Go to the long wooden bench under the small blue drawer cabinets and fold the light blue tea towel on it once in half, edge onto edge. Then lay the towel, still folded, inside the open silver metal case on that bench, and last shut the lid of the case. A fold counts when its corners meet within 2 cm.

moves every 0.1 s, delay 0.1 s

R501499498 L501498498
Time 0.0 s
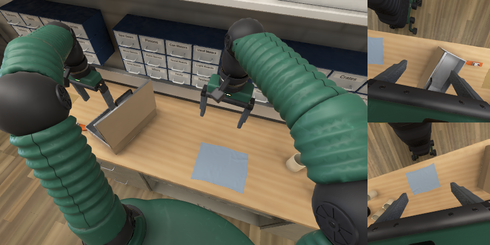C556 R530616332500600500408500538110e547548255 L418633363500600500408500538110e445548291

B505501499
B516504496
B525507494
B524508494
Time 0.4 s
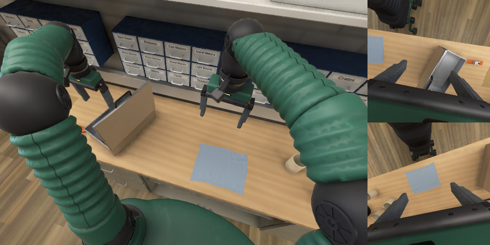C556 R530616333500600501408500538110e547549258 L418632364500600500408500538110e445549294

L501502506 B514505497
hold
hold
hold
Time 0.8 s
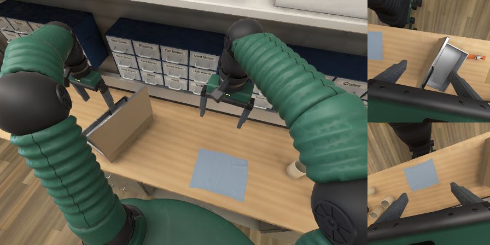C556 R530616331500600499408501538110e547548252 L419633362500600499408501538110e446548287

hold
R504500501
hold
hold
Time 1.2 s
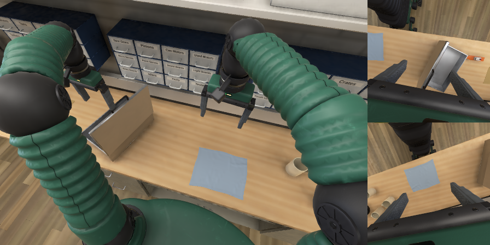C556 R530616332500600500408500538110e546548256 L418632363500600500408500538110e445548291

hold
hold
hold
hold
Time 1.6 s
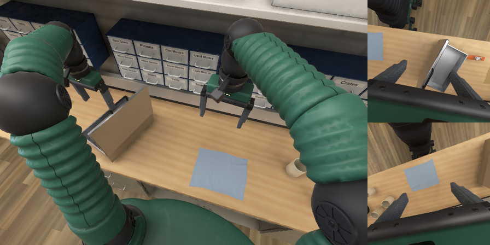C556 R530616332500600500408500538110e547548255 L418633363500600500408500538110e446548291

hold
hold
hold
hold
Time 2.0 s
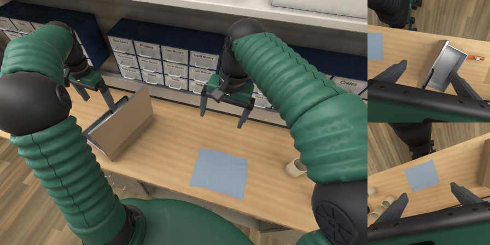C556 R530616332500600500408500538110e547548255 L418633363500600500408500538110e445548290

hold
hold
hold
hold
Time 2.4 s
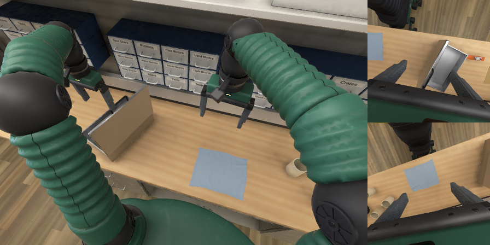C556 R530616332500600500408500538110e547548255 L418633363500600500408500538110e445548291

hold
R501503498e500505502 L501502498e499505502
R501510498e500512502 L501510498e499512502
R501518498e500519502 L500518498e499519502
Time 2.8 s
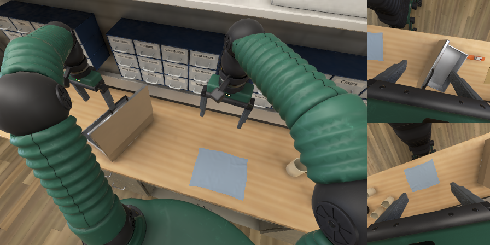C556 R530617332500600500408500538110e547547255 L419633363500600500408500538110e445547291

R500523498e499522502 L500522499e499522502
R500524499e499522502 L501523499e500523502
R501520499e500522502 L501520499e500522502
R501513498e500522501 L501513498e500521500
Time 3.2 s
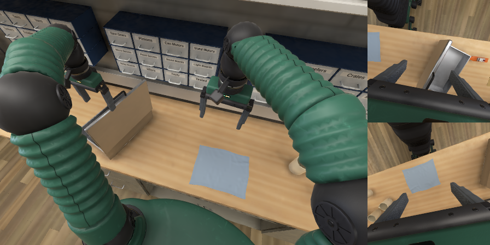C556 R530618332500600500408500538110e547548255 L419634363500600499408500538110e445549291

hold
L501499497
hold
R501500498
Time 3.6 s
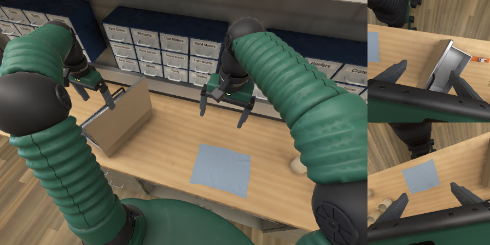C556 R530616332500600500408500538110e547548255 L418633363500600500408500538110e445548291

hold
R502501499500499500460 L503499499500501500460
R505504500500496500460 L510502499500503500460
R509508502500492500460 L520506499500506500460
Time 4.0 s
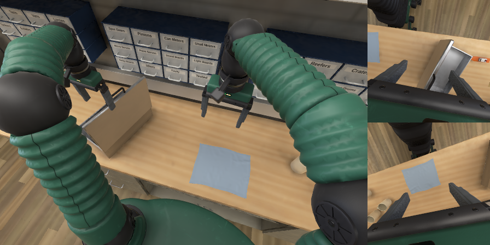C556 R531617332500600500407500536088e547548255 L420633363500600500408500540093e446548290

R514513505500488500460 L532510500500510500460
R518517507500485500460 L541514501500514500460
R520520508501482500472 L547516501500516500466
R520521508501481500500 L549516501501516500500
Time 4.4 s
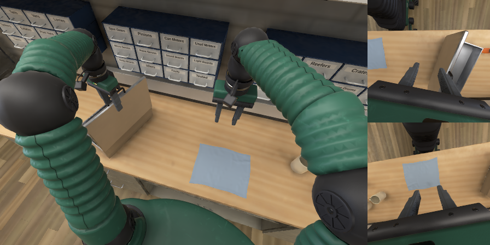C556 R538626336500600500401500512031e549550258 L438641364500600499419500558030e450548290

R520522508500481500500 L549517500501516500500
R521523508500481500500 L548518500500516500500
R520526509501481500500 L547521501500516500500
R520529509501481500500 L547523501500516499500
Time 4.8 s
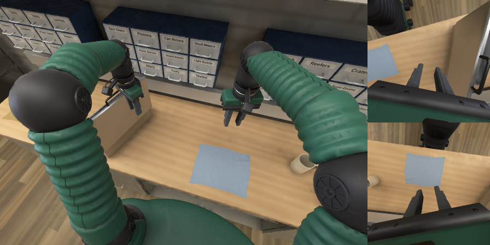C556 R545635340500600500401500487031e553553263 L456648365499600499433500574030e454548293

R520532508500482500500 L546525501500516499500
R519533508501483500500 L545526501501515500500
R518534508501483500500 L545529500501515500500
R518535507501483500500 L544530500501514500500
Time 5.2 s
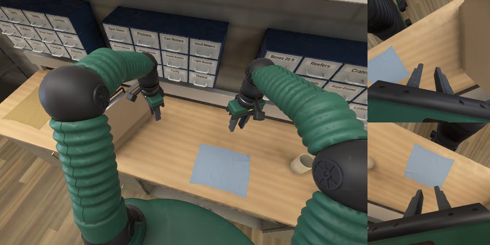C556 R553649344500600499408500462031e558558269 L475660365499600500451500587030e459552299

R517537507501484500500 L543532500500514499500
R517539507501484500500 L542533501500514499500
R517541507500484500500 L541534501501514500500
R517541507500485500500 L540534501501513500500
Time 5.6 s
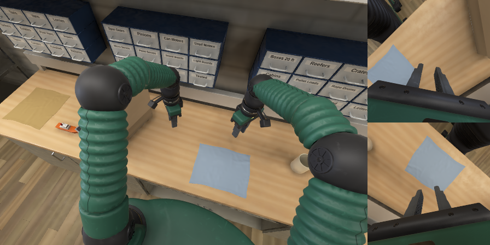C556 R561669347500600499421499438031e563566276 L494677366499600499472501596030e466560309

R517541507501485500500 L540535500501513499500
R517542507501484500500 L540535500501513499500
R516542507501484500500 L540534500501514500500
R517542507501484499500 L540534501501514500500
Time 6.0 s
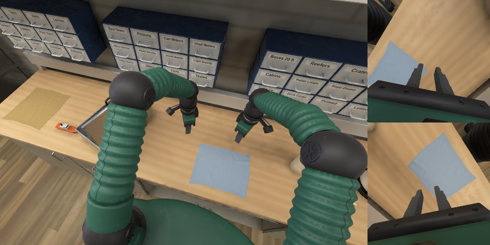C556 R567685350499600499435499424031e568577283 L509690366500600499489501599030e475571317

R517542507501485499500 L540535501501513500500
R516542507501485500500 L540535501501513499500
R516541507501484500500 L540535501501513499500
R517541507501485500500 L539534501501513499500
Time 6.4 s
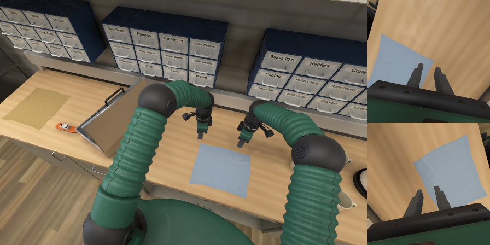C556 R573704354499600499455499411031e573592288 L526706367500600499509501600030e486587322

R515538506501486500500 L535531501501512500500
R513532506501488499500 L530526501501511500500
R509523504502491499500 L523519501501508499500
R505514502501494499500 L514512500501505499500
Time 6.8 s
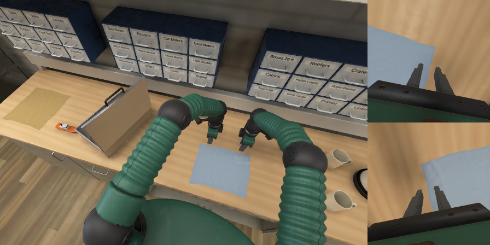C556 R579719356500600499472499404031e574606291 L539719367499600499525501597030e494603323

R502506500501497500500 L506505500
hold
R499498499
hold
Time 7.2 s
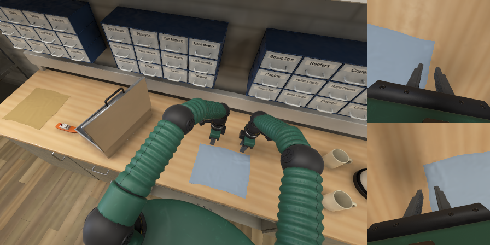C556 R580720357499600500474500403031e575608291 L540720368500600500526500597030e495605323

hold
hold
R499497498 L499497499
R499496498 L499496498
hold
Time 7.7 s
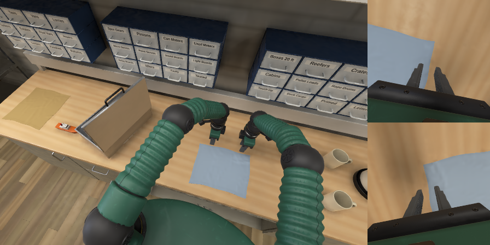C556 R579720357500600500474500404031e575607291 L540719368500600500526500597030e495604323

R499498498
hold
hold
R499508498 L498508499
R498518497500500499500 L497519498
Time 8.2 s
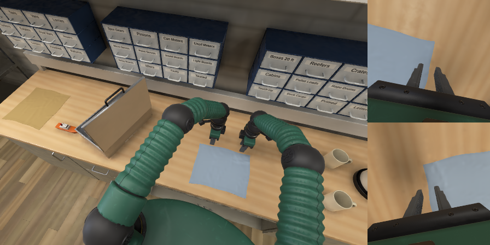C556 R579720357500600500474500404031e575608291 L540720368500600500526500597030e495605323

R497526496 L497526498
R497527497 L497527498
R497523498 L497524498
R498518498 L498519498
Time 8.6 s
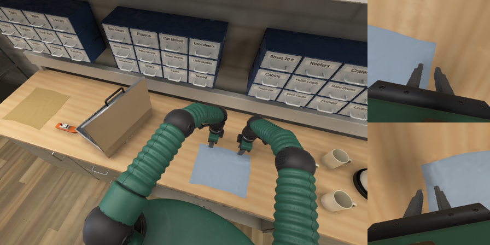C556 R578732356500600499474500404031e573617292 L539732367500600500526501597030e496614323

R499515498 L499516498
R500514498 L499514498
R500509498 L499508499
hold
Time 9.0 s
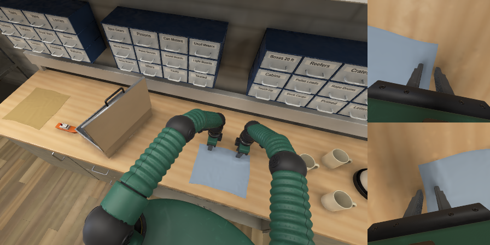C556 R579738356500600500474500404031e573623293 L539738367500600500526500597030e497620323

hold
R499502499 L499502499
R499505499 L499504499
hold
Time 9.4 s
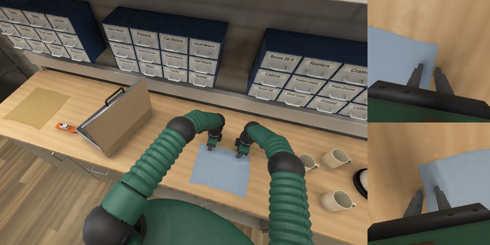C556 R579738357500600500474500404031e573624294 L539738368500600500526500597030e497621324

hold
hold
R499504499500500500469 L499503499500500500470
R499502499 L499502499
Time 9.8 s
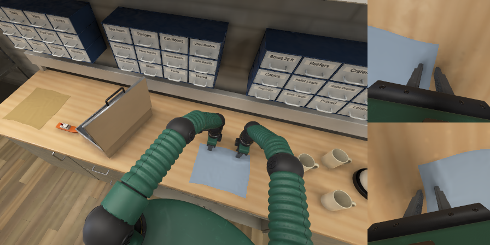C556 R579738357500600500474500404031e573624294 L540738368500600500526500597029e497621324

hold
hold
R500502500
hold
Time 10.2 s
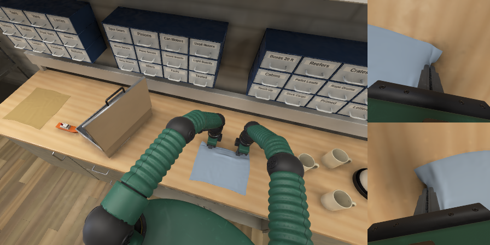C556 R579738357500600500474500403003e573624294 L540738368500600500526500597002e497621324

hold
hold
hold
R498492493 L497492493
R496481485 L494481486
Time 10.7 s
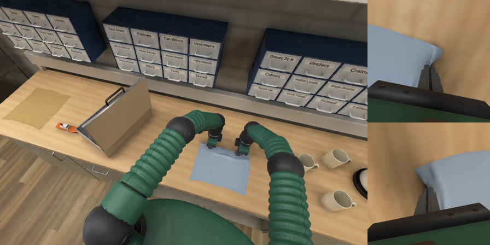C556 R578737355500600500474500404003e573621293 L539737366500600500526500597002e497618324

R494469476 L493468477
R492462468 L491462469
R490461462 L489462463
R489467458 L488467459
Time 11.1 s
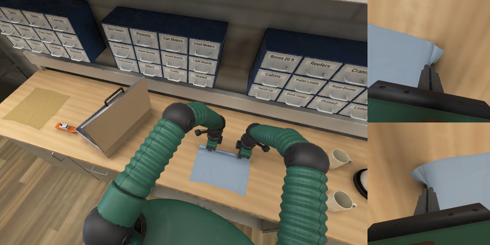C556 R575724343501600501474501403003e575598289 L536724355501600501526499597002e495596321

R489478456 L488478456
R488491454 L488491455
R488507455 L488508456
R489519458 L488520459
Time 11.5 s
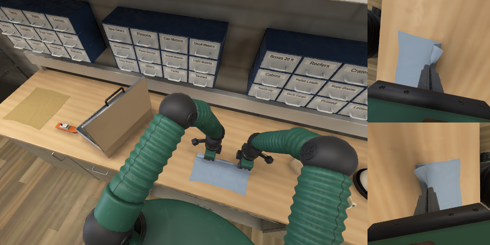C556 R570720326500600501474501404003e573584285 L531720337500600500526499597002e497584314

R491523465 L490523466
R493520474 L492520474
R496511485 L495511486
L498503494
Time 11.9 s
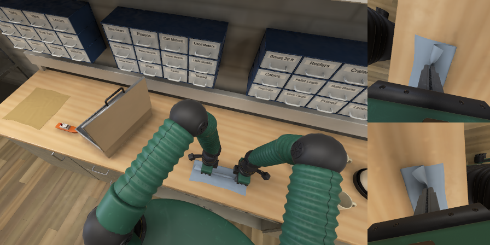C556 R567729314500600500474500404003e569587287 L528729326500600500526500597002e503587311

hold
hold
hold
hold
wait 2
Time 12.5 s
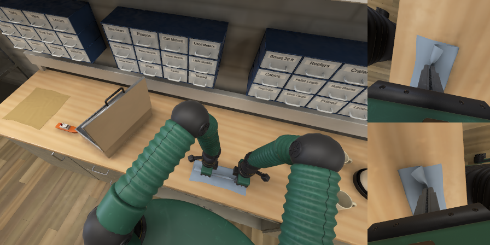C556 R567729314500600500474500404003e570587288 L528729326500600500526500597002e503587311

hold
R497504495 L496504495
R494509491500499500500 L493509490
R492511489 L491511487500499500500
R492511490500499500500 L491511486
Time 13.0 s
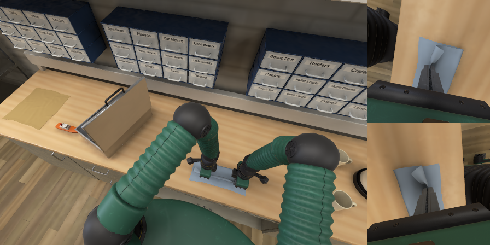C556 R565732312500600500475500403003e567589289 L526732323500600500526500597002e505589310

R492511490501499500500 L491511487
R493510490501498500500 L492510488500499501500
R495505493 L495506492
hold
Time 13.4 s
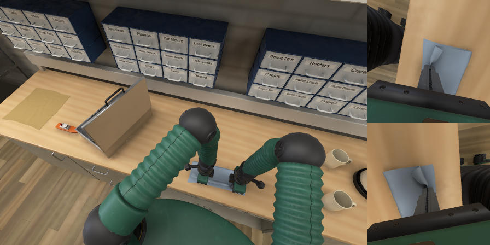C556 R563736308500600500477500403003e564592291 L523736318499600500524500597002e509592309

hold
hold
R500499500
R500495501 L499494499500499500500
R499488502500497499500 L497485498500497500500
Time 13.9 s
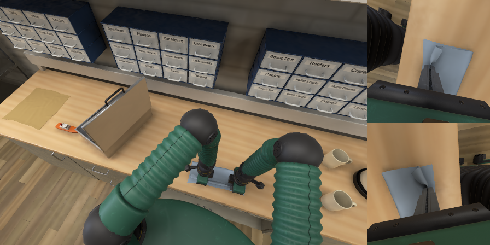C556 R563736309500600500476500403003e564591291 L523736318499600500524500597002e508591308

R497483502500495499500 L496480497500496500500
R497483501500495500500 L496480496500495500500
R498491499500497500500 L496490495500496500500
R498502498500498500500 L497504495
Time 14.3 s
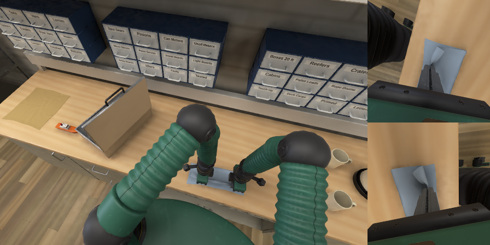C556 R562731310500600501482501402003e564587289 L522729317500600500518500598002e507585307

R499511497 L498515495
R499515497 L499518496
R499512498 L499514497
R499505498
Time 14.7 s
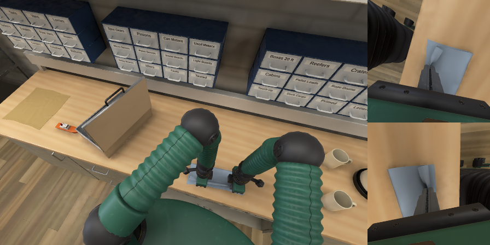C556 R561736308500600500483500401003e563591291 L521737315499600500518501598002e510591307

hold
hold
L499499499
hold
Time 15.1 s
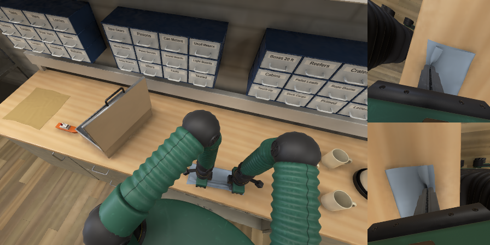C556 R562736308500600500483500401003e562591292 L521736315500600500518500598002e510591307

hold
R500500500
L499500499
hold
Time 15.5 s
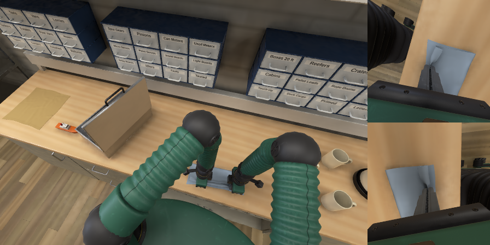C556 R562737309500600500483500401003e563592292 L521737315500600500518500598002e510591307

hold
hold
R501491505 L501490506
R503482513 L502481513
R504474520 L504474520
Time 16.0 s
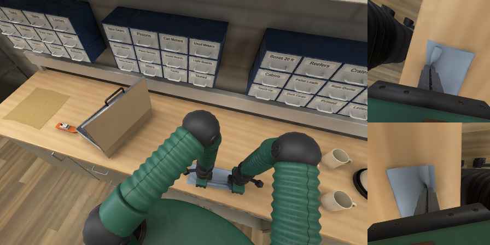C556 R562735310500600500483501401003e564589290 L522734317500600500518500598002e508588308

R505469524 L505470524
R505467526 L505467526
R504469523 L505469524
R502482510 L502482511
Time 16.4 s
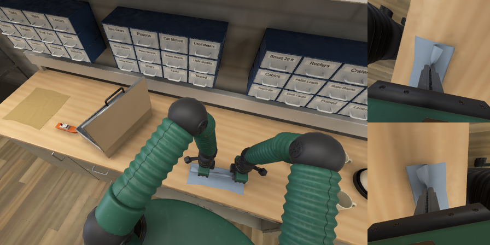C556 R565721321500600500483500401003e570583285 L524721329500600500518500598002e498580311

R499497497 L499497497
R496511485 L496510485
R496517480 L495517480
R495520479 L495521479
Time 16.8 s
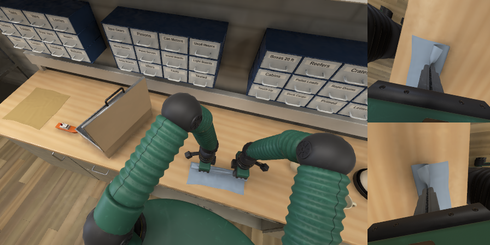C556 R564723319500600500483500401003e569584286 L524722326500600500518500598002e501582310

R496520481 L495520481
R496519482 L495519482
R496517484 L496517484
R496516484 L496516485
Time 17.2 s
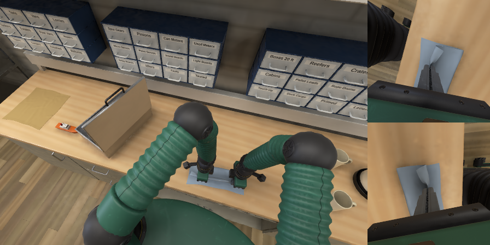C556 R562732311500600500483500401003e564589290 L522731318500600500518500598002e507588308

R497514486 L496515486
R498508491 L497509491
hold
hold
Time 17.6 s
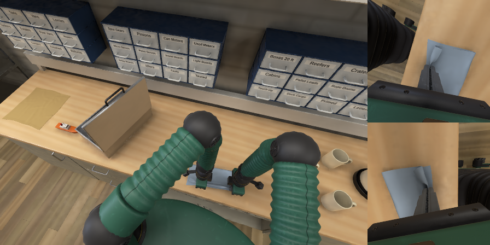C556 R561737307500600500483500401003e562591292 L521737314500600500518500598002e511591306

hold
hold
R499499499500500500532 L499498499500500500532
hold
hold
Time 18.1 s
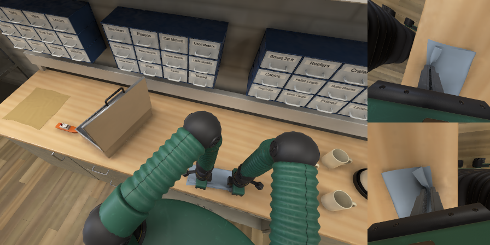C556 R561737307500600500483500401027e562592292 L521737314500600500518500598016e511591306

hold
hold
hold
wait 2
R500492499 L500493500
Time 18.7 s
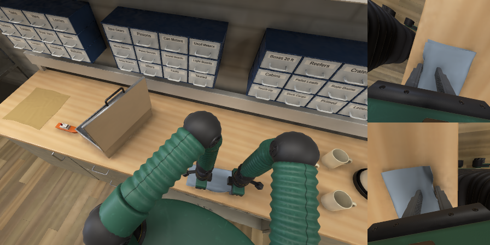C556 R561737307500600500483500401035e562592292 L521737314500600500518500598034e511591306

R500481500500501500500 L500481500
R503474506 L497474507
R509476516 L493476520
R515481527 L489481532500501500500
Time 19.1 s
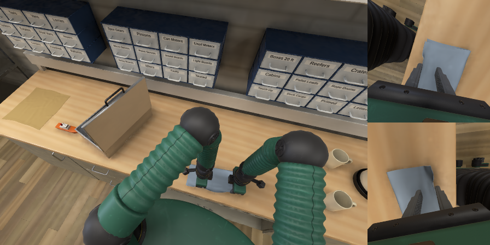C556 R563728310500600500483501402035e566585288 L520728318500600500518500598034e505584308

R519485534500501500500 L488485540
R519488533 L488488540
R516489528 L489490534
R510491519 L492492523
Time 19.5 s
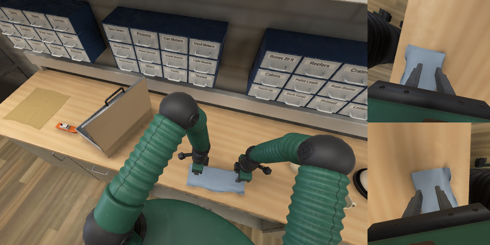C556 R571723323500600500482500402035e575586285 L515723334500600500519500598034e493582316

R504495508
R501498500
hold
hold
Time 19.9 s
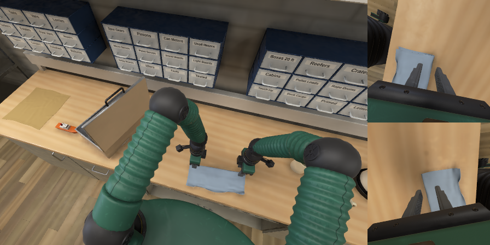C556 R572722326500600500482500402035e577587285 L515722336500600500519500598034e491582317

hold
R502511503500500500490 L501511503500500500490
R505523506 L502522505
R507528507500499500500 L502528506500499500500
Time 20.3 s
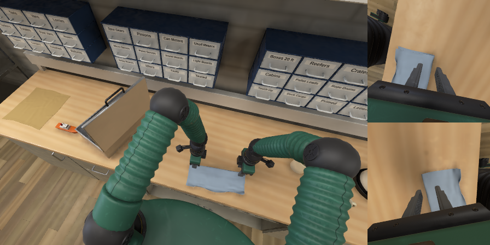C556 R573726327500600500482500402027e578592287 L515726338500600500519500598024e492587319

R506526506500499500500 L502526505
R503523502 L501523502
R500518499 L500518500501500499500
R499510499 L499510499
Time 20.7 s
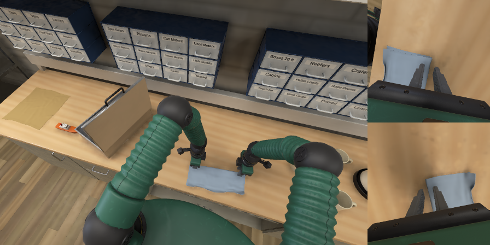C556 R575738328500600499483499402025e578601289 L515738339500600499518501598024e494596321

L499502499
hold
hold
R499502499500500500476 L499502499500500500476
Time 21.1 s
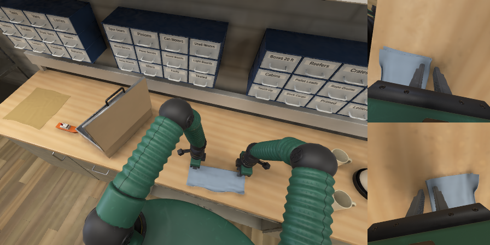C556 R575738329500600500483500402025e578602290 L516738340500600500518500598024e495596322

hold
hold
hold
hold
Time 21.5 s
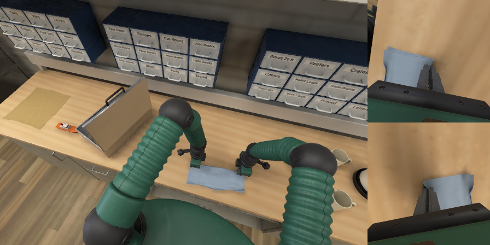C556 R575738329500600500483500401002e578602291 L516738340500600500518500598004e495596323

hold
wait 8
R499495498 L499496499
R499488496 L499488497
R499482496 L498484496
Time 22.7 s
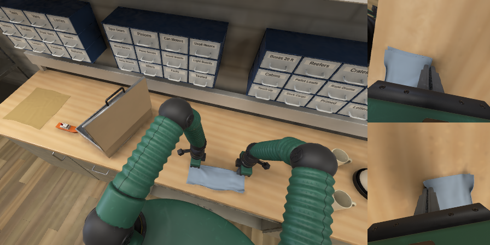C556 R575737328500600500483500402002e578600289 L516736339500600500518500598002e494594321

R499481495 L498482495
R499487495 L498487496
R499494497
hold
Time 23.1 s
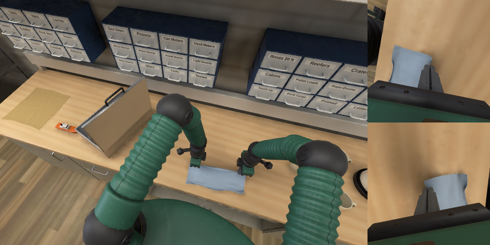C556 R575731327500600500483500402002e578595288 L516731338500600500518500598002e494589320

hold
R499489496 L499489495
R498477490 L498476489
R497465485 L497464484
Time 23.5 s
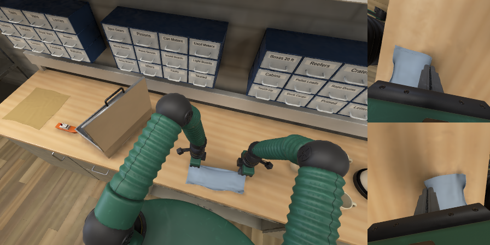C556 R574729325500600500483500402002e577590285 L515728336500600500518500598002e493585317

R496458481 L496458481
R496454482 L496455481
R497453484 L497454484
R498451489 L498451489
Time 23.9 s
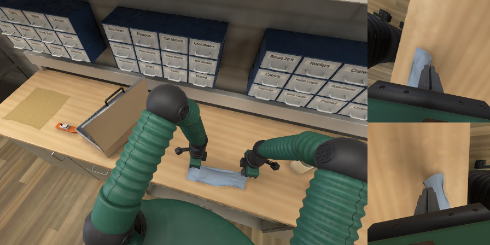C556 R573711319500600501483501402002e577574277 L514711330501600501518499598002e488569309

R499448493 L498448493
R499446496 L499447496
R499446498 L499447498
R499446499 L499446499
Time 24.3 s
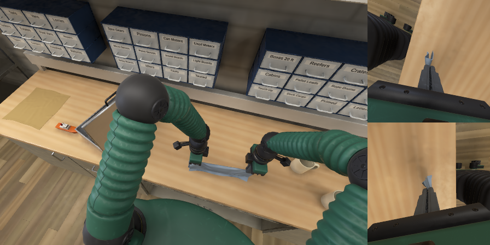C556 R573690317501600501483501402002e575560264 L514690327501600501518499598002e477555299

R499446500 L499446500
R499446500 L500446500
R499446499 L500446499
R499446500 L500446499
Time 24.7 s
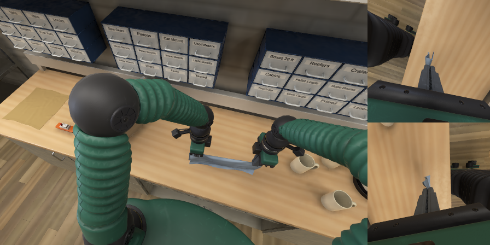C556 R573668317501600500483501402002e571551253 L514668327501600501518499598002e469546286

R499446500 L500446499
R500446500 L500446500
R500446500 L500446500
R499446500 L500446500
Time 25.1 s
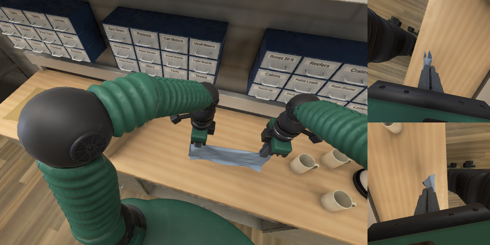C556 R573646317501600500483501402002e565546244 L514645327501600501518499598002e465542274

R499445499 L500445499
R499445499 L500445499
R500446499 L499447499
R500452500 L499452499
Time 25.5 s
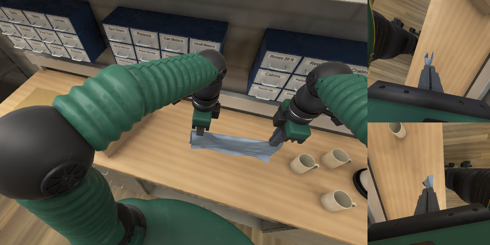C556 R573623317500600500483500402002e561543240 L514623327501600501518499598002e463541268

R500459500 L500459500
R499475500 L500475500
L500490500
hold
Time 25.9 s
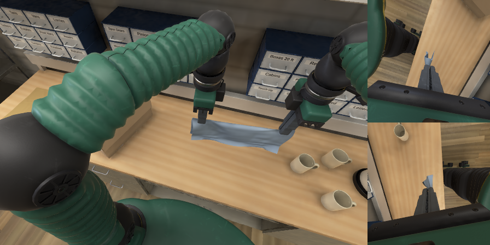C556 R573610317500600500483500402002e561543240 L514610327500600500518500598002e463540267

hold
hold
hold
hold
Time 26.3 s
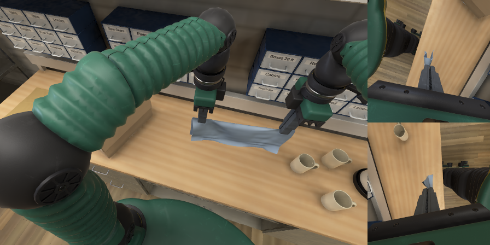C556 R573610317500600500483500402002e561543240 L514610327500600500518500598002e463540267

hold
hold
hold
hold
B500502500
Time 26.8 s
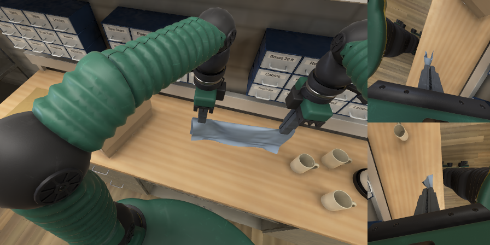C556 R573610317500600500483500402002e561543240 L514610327500600500518500598002e463540267

B500507500
B499514501
R496498500 B499520501
B499526501
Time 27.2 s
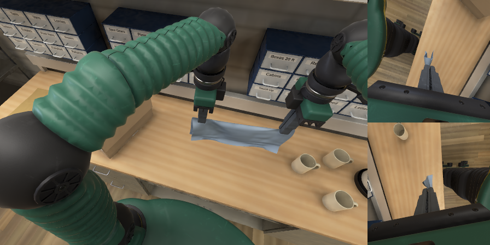C556 R572610318499600500483500402002e558543241 L513610328500600500518500598002e460540268

B499531501
B498537502
B498542502
B498546502
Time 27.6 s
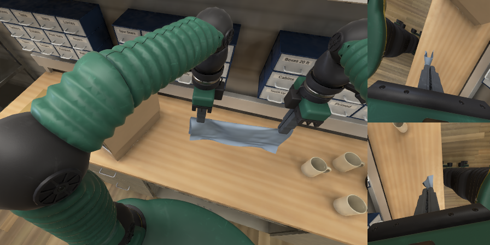C556 R572610318500600500483500401002e556543242 L513610328500600500518500598002e459540268

B497551502
B497556502
B497559503
B497562503
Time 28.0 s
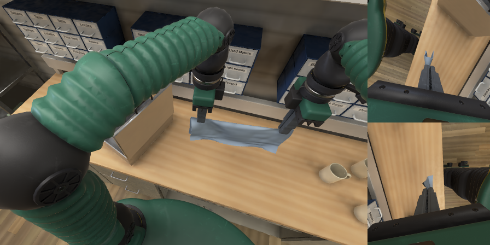C556 R572610318500600500483500402002e556543242 L513610328500600500518500598002e458540269

B497566503
B497569503
B497570503
B496571503
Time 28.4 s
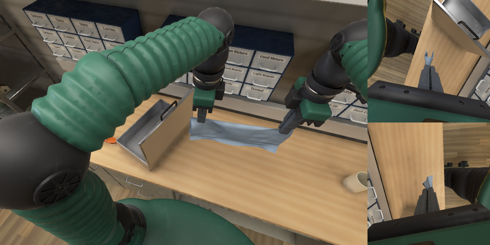C556 R572610317500600500483500402002e560543240 L513610328500600500518500598002e462540267

B496572503
B497573504
B497573504
B496573503
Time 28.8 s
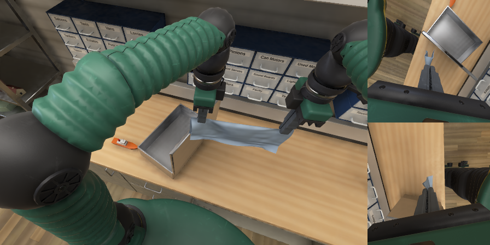C556 R573610317500600500483500402002e556543242 L514610328500600500518500598002e459540269

B496571503
B497569503
B497567503
B497565503
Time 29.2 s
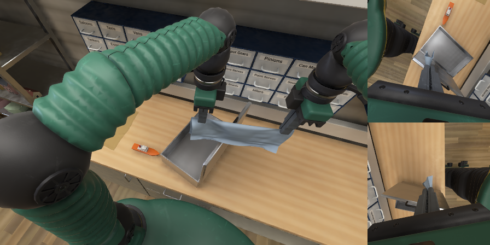C556 R573610317500600500483500402002e558543241 L514610327500600500518500598002e460540268

B497562503
B497559503
B497554502
B498550502
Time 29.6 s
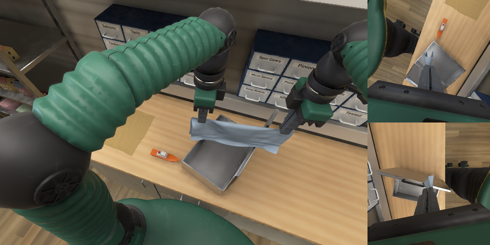C556 R573610317500600500483500402002e559543240 L514610327501600500518500598002e461540268

B498545502
B498540502
B498535502
B499530501
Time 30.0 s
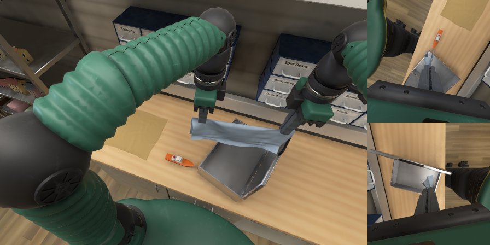C556 R574610317500600500483500402002e561543240 L515610327501600500518500598002e463540267

B499524501
B499517501
B499511501
B500506500
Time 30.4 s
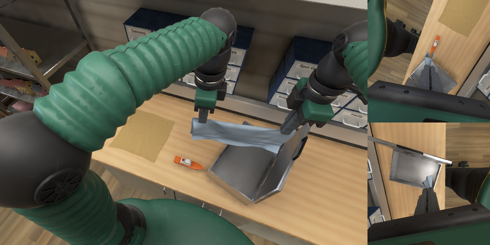C556 R574610317501600500483500402002e562543239 L515610327501600500518500598002e465540267

hold
hold
hold
hold
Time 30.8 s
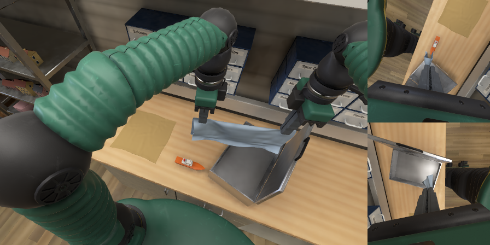C556 R573610317500600500483500402002e561543240 L514610327500600500518500598002e463540267

hold
R504498505500496498500 L503499497499496499500
R511499513501491497500 L510499494499491499500
R517500520501486496500 L517500491498486498500
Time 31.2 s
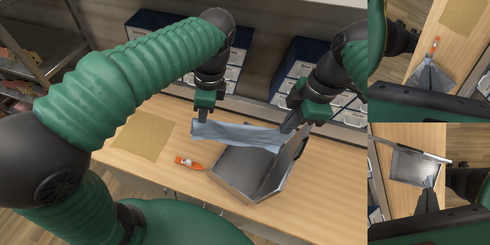C556 R575610319502600500487500401002e563544243 L515610327501600499514501599002e464541268

R522500524502483494500 L521500490497483498500
R523501526502482493500 L524501489496482497500
R521502527502482493500 L525503488497482497500
R519506527503482493500 L525506488497482497500
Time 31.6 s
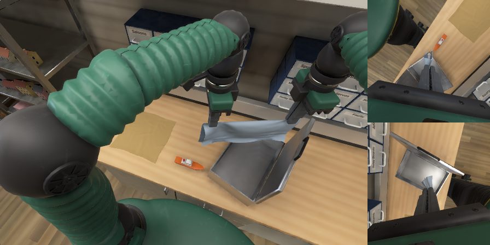C556 R583611329509600502511501401002e568549251 L524611323504600496489505599002e465541271

R518510526503481493500 L526509489497481497500
R516515526502481493500 L528515489497481497500
R515521526502481493500 L529522490497481497500
R514531525503482494500 L530531491497482496500
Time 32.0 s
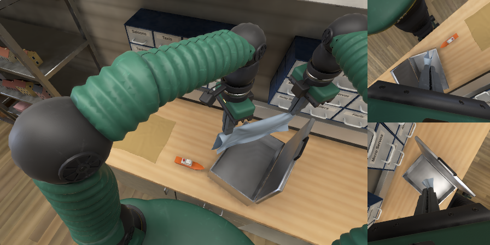C556 R592618342517598509540501408002e572554258 L538618318510599493460510591002e469543275

R513539524503482494500 L530539492497482496500
R511545521502483494500 L528544492498483497500
R508547518502484494500 L525547493498485497500
R506549514502487495500 L521550495498488497500
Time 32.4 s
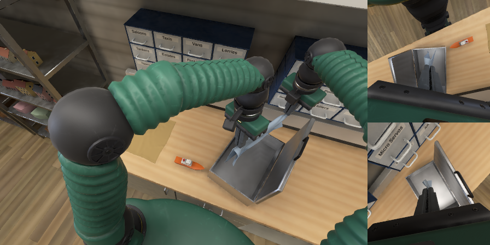C556 R597634351522597514559499419002e576560263 L548634315514599492441515580002e475546282

R505549512502490496500 L518551496499490497500
R504550510502491497500 L516551497499491498500
R503551509502492497500 L515551497499492498500
R504551508502492497500 L515552497499492498500
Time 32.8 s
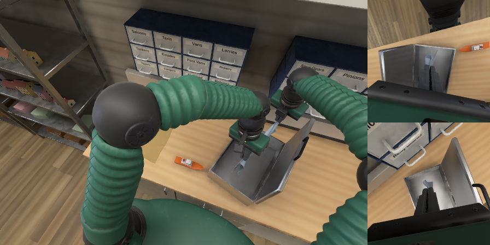C556 R599655356524595519570497429002e579566269 L557656314518598491431519570002e484552290

R505551506501492497500 L515552497500492498500
R508548502499493495500 L516549494499493497500
R511544496497495493500 L518545490498495495500
R515540489494497490500e498523518 L518541487496498494500
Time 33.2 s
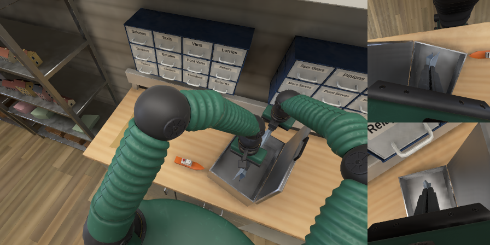C556 R602677358527594520577492437002e580575276 L564677311521597491424522561002e494562297

R517538485492499488500 L518538485496500493500
R516537486493500489500 L516537486496500493500
R512536489495500492500 L512537489497500494500
R505536494 L504538495498500496500
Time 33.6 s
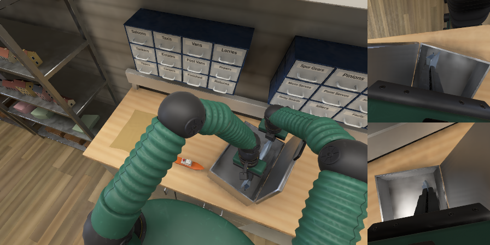C556 R609694353540591511576474440002e578585283 L572694306529595485426532559002e500574304

R498536499 L497537500
R491531506502500502500 L490531506
R485524510504500504500 L485525510
R482519512505500505500 L482521513
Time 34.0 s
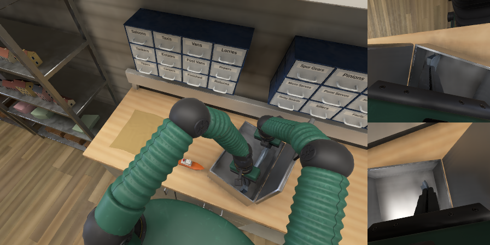C556 R608709354540591511575474439002e577595288 L570709307531594484426535558002e502583310

R481518513505500506500 L480519513
R481519514505500506500 L480518514
R481519514506500506500 L481519513
R481518513506499506500 L481519514501500501500
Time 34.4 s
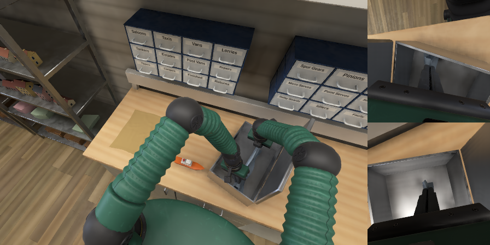C556 R601717360532593517577485438002e577602290 L563718313532594484427535558002e498590316

R481518514505499505500 L480519514502500503500
R480519514504500505500 L480519514504500506500
R480518514504500505500 L480519514507500508500
R482517513505500504500 L481518513508500509500
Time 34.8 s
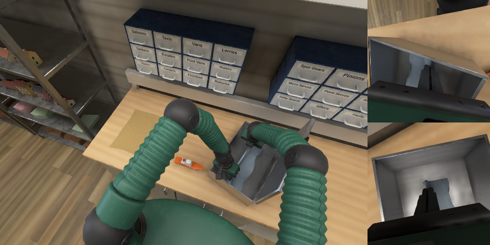C556 R593726366525594523578495437002e576610291 L556727319526596488425528560002e501594316

R484516511505500504500 L483516512507500509500
R486514509504500504500 L486513510507500508500
R488511508503499503500 L489510508506500507500
R493506504 L493506504
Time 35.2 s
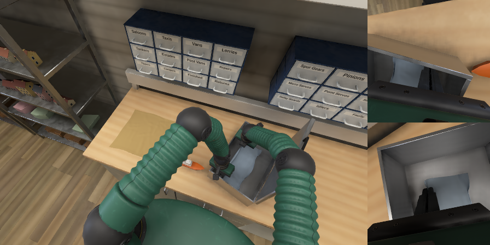C556 R587733371519594528578503437002e574618292 L549734324515599497423514562002e509596310

R497501501501500501500
hold
hold
R499498499
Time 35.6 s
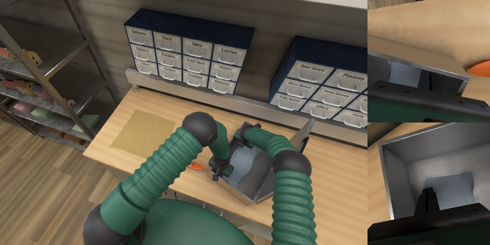C556 R586735372518594529578504437002e574619293 L548735325513599499422511562002e510596310

hold
R499497499
hold
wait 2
R499498499500500500527 L499499500501500500527
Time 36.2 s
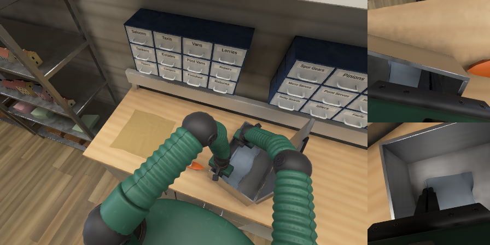C556 R586734372518594529578504438002e574618293 L548735325513599499422511562002e510596310

hold
hold
hold
hold
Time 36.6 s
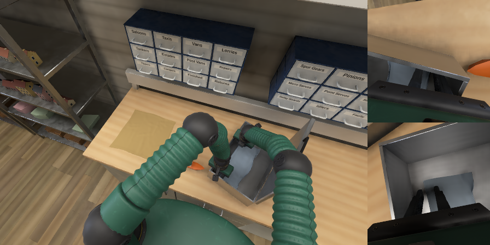C556 R586734372518594529578504437029e574618292 L548735325513599499422510562029e510596309

hold
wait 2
R498494497 L498494499
R496485494 L497485499
R495477492 L497476498
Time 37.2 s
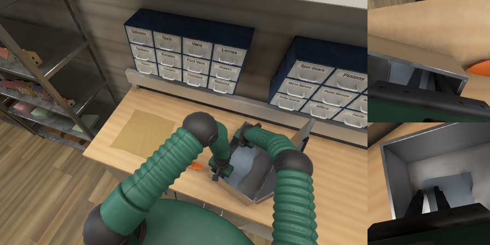C556 R585731370518594529578505437029e574615292 L547732325513599500422510562029e509594308

R495473491 L498472498
R498470490 L501469496500500501500
R503465490499500499500e508472492 L506466494500500502500
R506461490e511471489 L510463492501500502500
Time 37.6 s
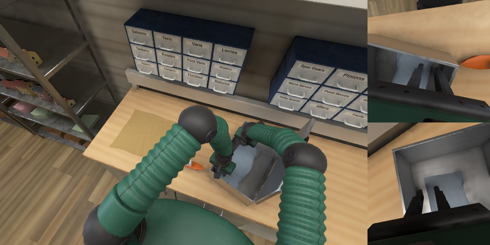C556 R585720367519594529578504438029e576601290 L549720324512599500422509562029e508584305

R508460489499500499500 L511462490502500503500
R507464489 L511465491e498480484
R505470491 L509471492501500502500e495486492
R503480494 L505481496e495492498
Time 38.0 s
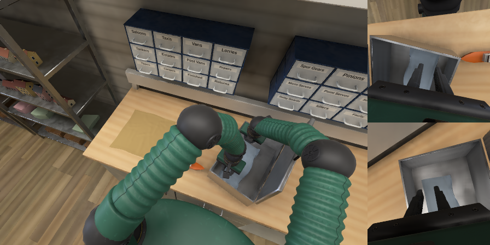C556 R588705364519594529578503438029e578589285 L553706321509600502422505562029e506574298

L502491499
R499497499499500499500
hold
R499498500
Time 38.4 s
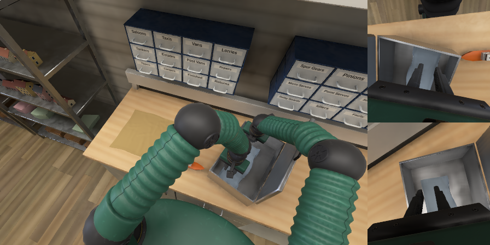C556 R588703363520594528578502438029e578588284 L554704320508600502422505562029e506573297

L498498499
hold
hold
R495499492499500501471 L490492502500502500540
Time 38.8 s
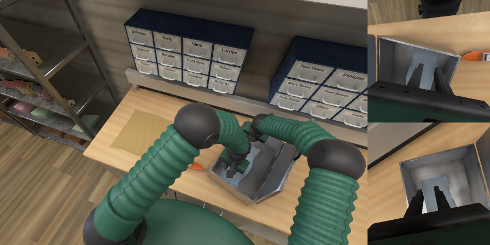C556 R588703363520594528578502438029e579588284 L554704320508600502422505562029e506573298

R491498484497500502500 L480484505500505501540
R486497476495500503500 L470476508500508501540
R483498470494500504500 L462470510500509501531
R481498467494500504500 L457466512500510501500
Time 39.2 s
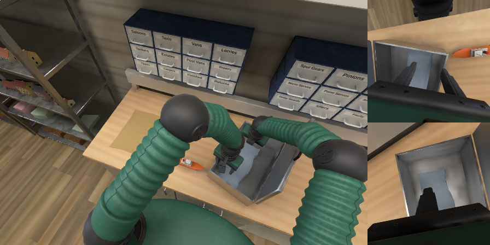C556 R584703354516596523578502438000e579584282 L543695324507600502428504570077e496565299

R481498466494500505500 L456466512500511502500
R480499465493500505500 L455466512500511502500
R480500463493500505500 L455467512500511502500
R479501459493500505500 L454469513499512503500
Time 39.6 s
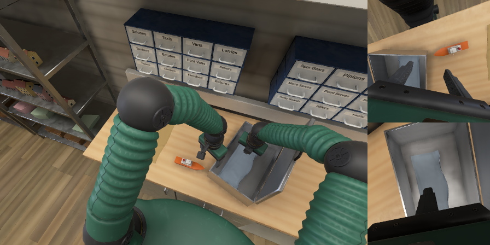C556 R576703340510599514578501437000e581578278 L525682329506600502440502580080e479554296

R476501455492500505500 L453471513499513503500
R475503453492500505500 L453471514500514503500
R475505454492500505500 L453473513500513502500
R479512461494500505500 L457476512500512502500
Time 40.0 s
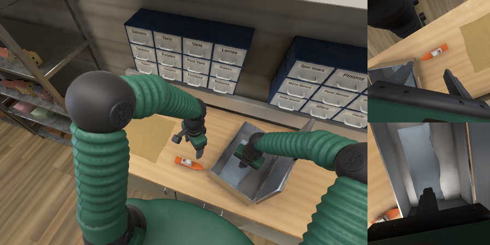C556 R566705321503600504578500437000e581574275 L506670335503600501457501590080e467548291

R483520470496500503500 L463479510499510502500
R488528479497500502500 L471483509499508502500
R491531487 L477486507500506502500
R491527489 L483490505500504502500
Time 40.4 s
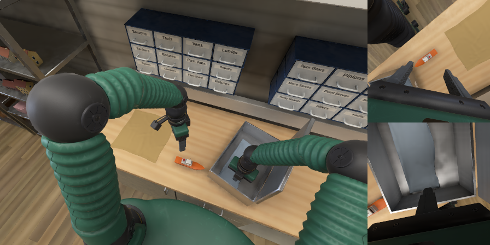C556 R561716312499600499578500437000e579579280 L493663339501600500469500595080e461545286

R490519487 L488492503500503501500
R488509484 L493495500
R487501483 L497497499
R486498481
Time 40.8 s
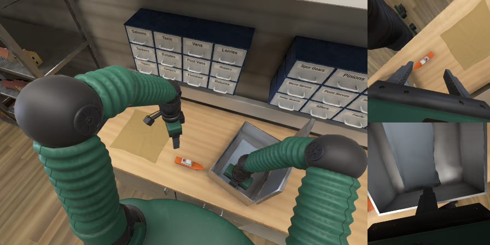C556 R556722307500600500578500437000e571580283 L489661340500600500471500596080e460545285

R486498481
R490498487
R495498493
hold
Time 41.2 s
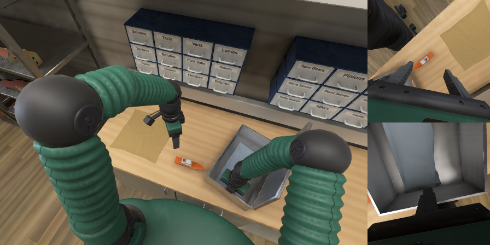C556 R553721303500600500578500437000e564578284 L489661340500600500471500596080e460545285

hold
hold
hold
L499498497
hold
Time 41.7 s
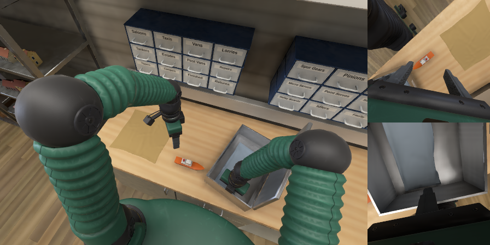C556 R553721302500600500578500437000e564578284 L489661340500600500471500596080e460545284

hold
hold
R500486499500501500500
R502473501499503499500
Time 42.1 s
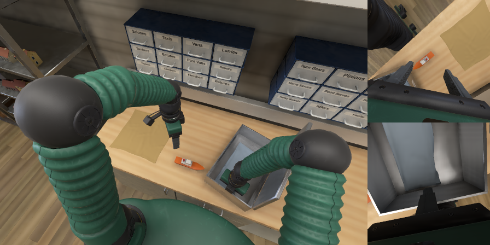C556 R553720302500600500578500437000e565576283 L489661340500600500471500596080e460545284

R504462503499504499500
R506457504499504499500
R510453503499505499500
R513450502499506499500
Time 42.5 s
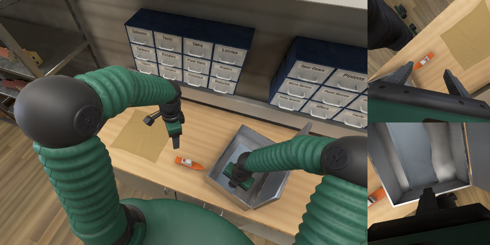C556 R556703305502600499573498432000e573566272 L489661340500600500471500596080e460545285

R516448500499507498500 L500498499
R518447497498507498500
R518447496498507498500
R518447496498507498500
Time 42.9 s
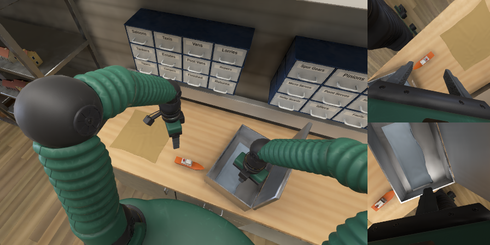C556 R564678304505600498565495424000e574554256 L489661340500600500471500596080e460545285

R518447497498507498500
R518446497498507499500
R519446497498507499500
R520447495498507498500
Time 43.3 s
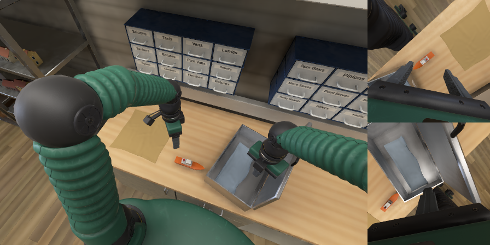C556 R570659303507600496558492419000e568546242 L489661340500600500471500596080e460545285

R525453490498508498500
R531461483498508498500
R538475475499507498500
R542490469499506498500
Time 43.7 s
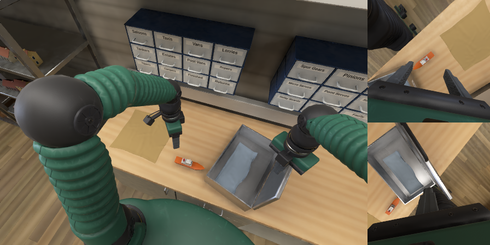C556 R583644297510599493549490413000e560542233 L489661340500600500471500596080e461545285

R539506469499505499500
R533518474499504499500
R519531484
R506538495499501499500
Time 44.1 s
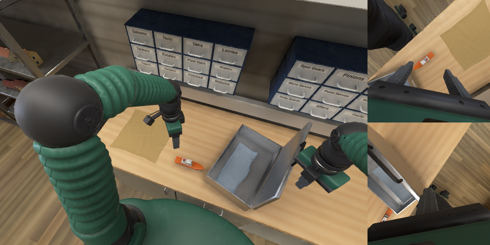C556 R596651287510599492544488411000e563542232 L489661340500600500471500596080e460545285

R493535505
R483527512
R475515517e512508515
R471506520e507506514
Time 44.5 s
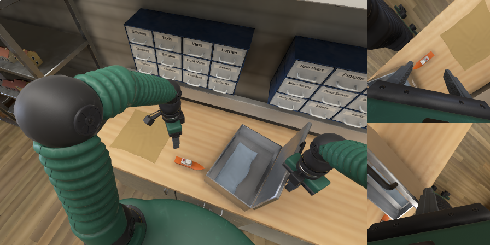C556 R589663293510599491543487411000e570545238 L489661340500600500471500596080e460545285

R469502521
R468502522
R466505524
R465508526
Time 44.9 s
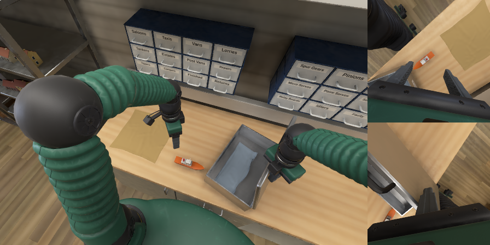C556 R578665301511599491543487411000e572548246 L489661340500600500471500596080e460545285

R463513527
R463518527
R464524525
R467528523
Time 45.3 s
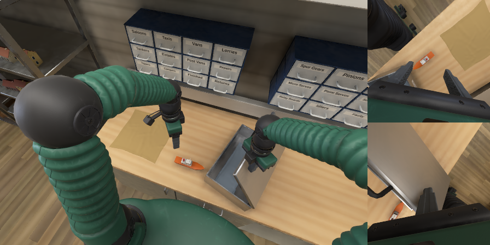C556 R563673312511599491543487411000e572556261 L489661340500600500471500596080e460545285

R470533521
R473536519
R478536515
R484533511
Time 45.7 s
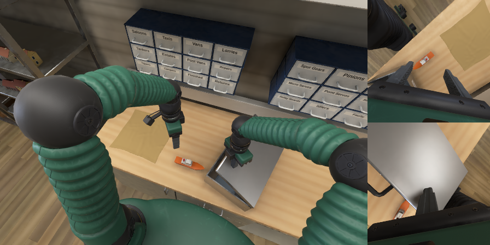C556 R552690321511599490543486411000e569567275 L489661340500600500471500596080e460545284

R489531508
R491528506
R494523503
R497517501
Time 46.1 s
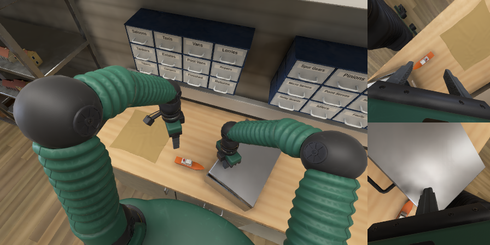C556 R548702323511599491543487411000e566576283 L489661340500600500471500596080e460545284

R498514501
R498512501
R498512500
R499511500
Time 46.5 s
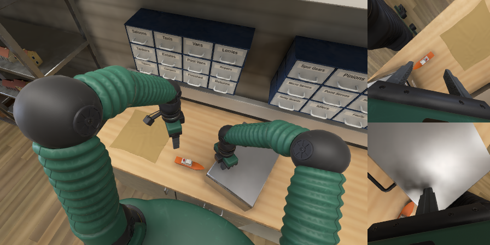C556 R547707324511599491543487411000e565580286 L489661340500600500471500596080e460545285

R500507499
hold
hold
hold
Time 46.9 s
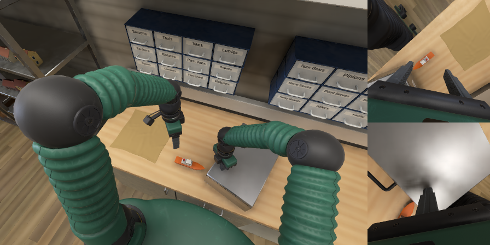C556 R547709325511599491543488411000e565581287 L489661340500600500471500596080e461545285

R500488497500500500540
R500474494500500500540
R501462491500500500540
R500456488500500500540
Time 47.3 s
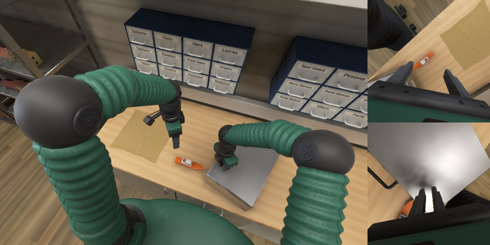C556 R547697322510599492543488411039e566574281 L489661340500600500471500596080e460545284

R501451483500500500540
R501449479500500500534e505467469
R501449477499500500500
R501451478
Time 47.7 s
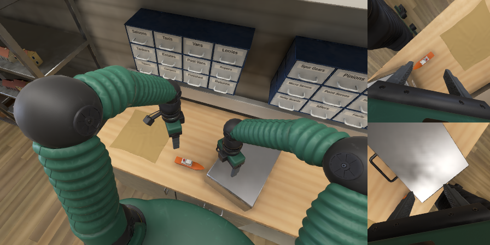C556 R547677314511599492544489411080e567560268 L489661340500600500471500596080e460545285

R500459481
R500470484
R500483491
R500493496
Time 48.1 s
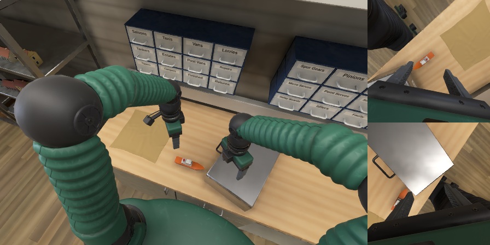C556 R547667310511599492544488411080e565552258 L489661340500600500471500596080e461545285

hold
hold
hold
hold
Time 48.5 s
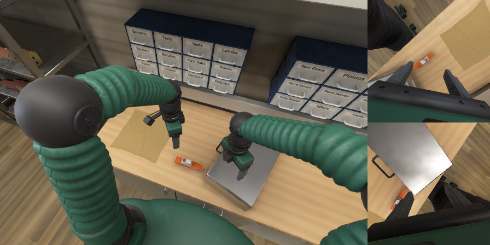C556 R547667310510599491544488411080e565552258 L489661340500600500471500596080e460545285

R501499498
hold
hold
hold
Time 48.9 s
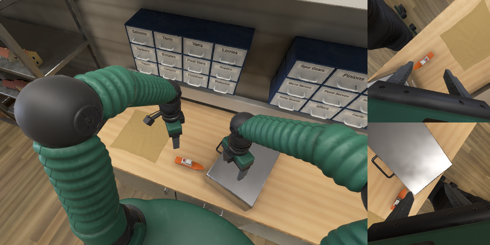C556 R548667310511599491544488411080e565552258 L489661340500600500471500596080e460545285

hold
hold
hold
hold
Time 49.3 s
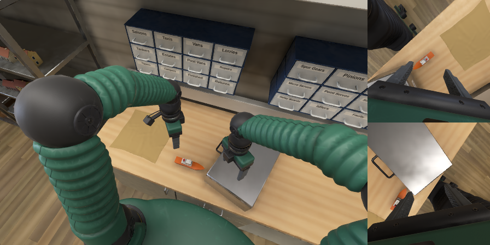C556 R548667310511599491544487411080e565552258 L489661340500600500471500596080e460545285

hold
hold
hold
hold
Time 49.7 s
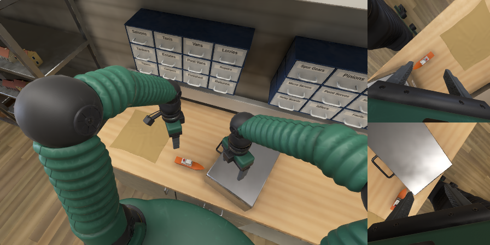C556 R548667310511599491544488411080e565552258 L489661340500600500471500596080e460545285

done
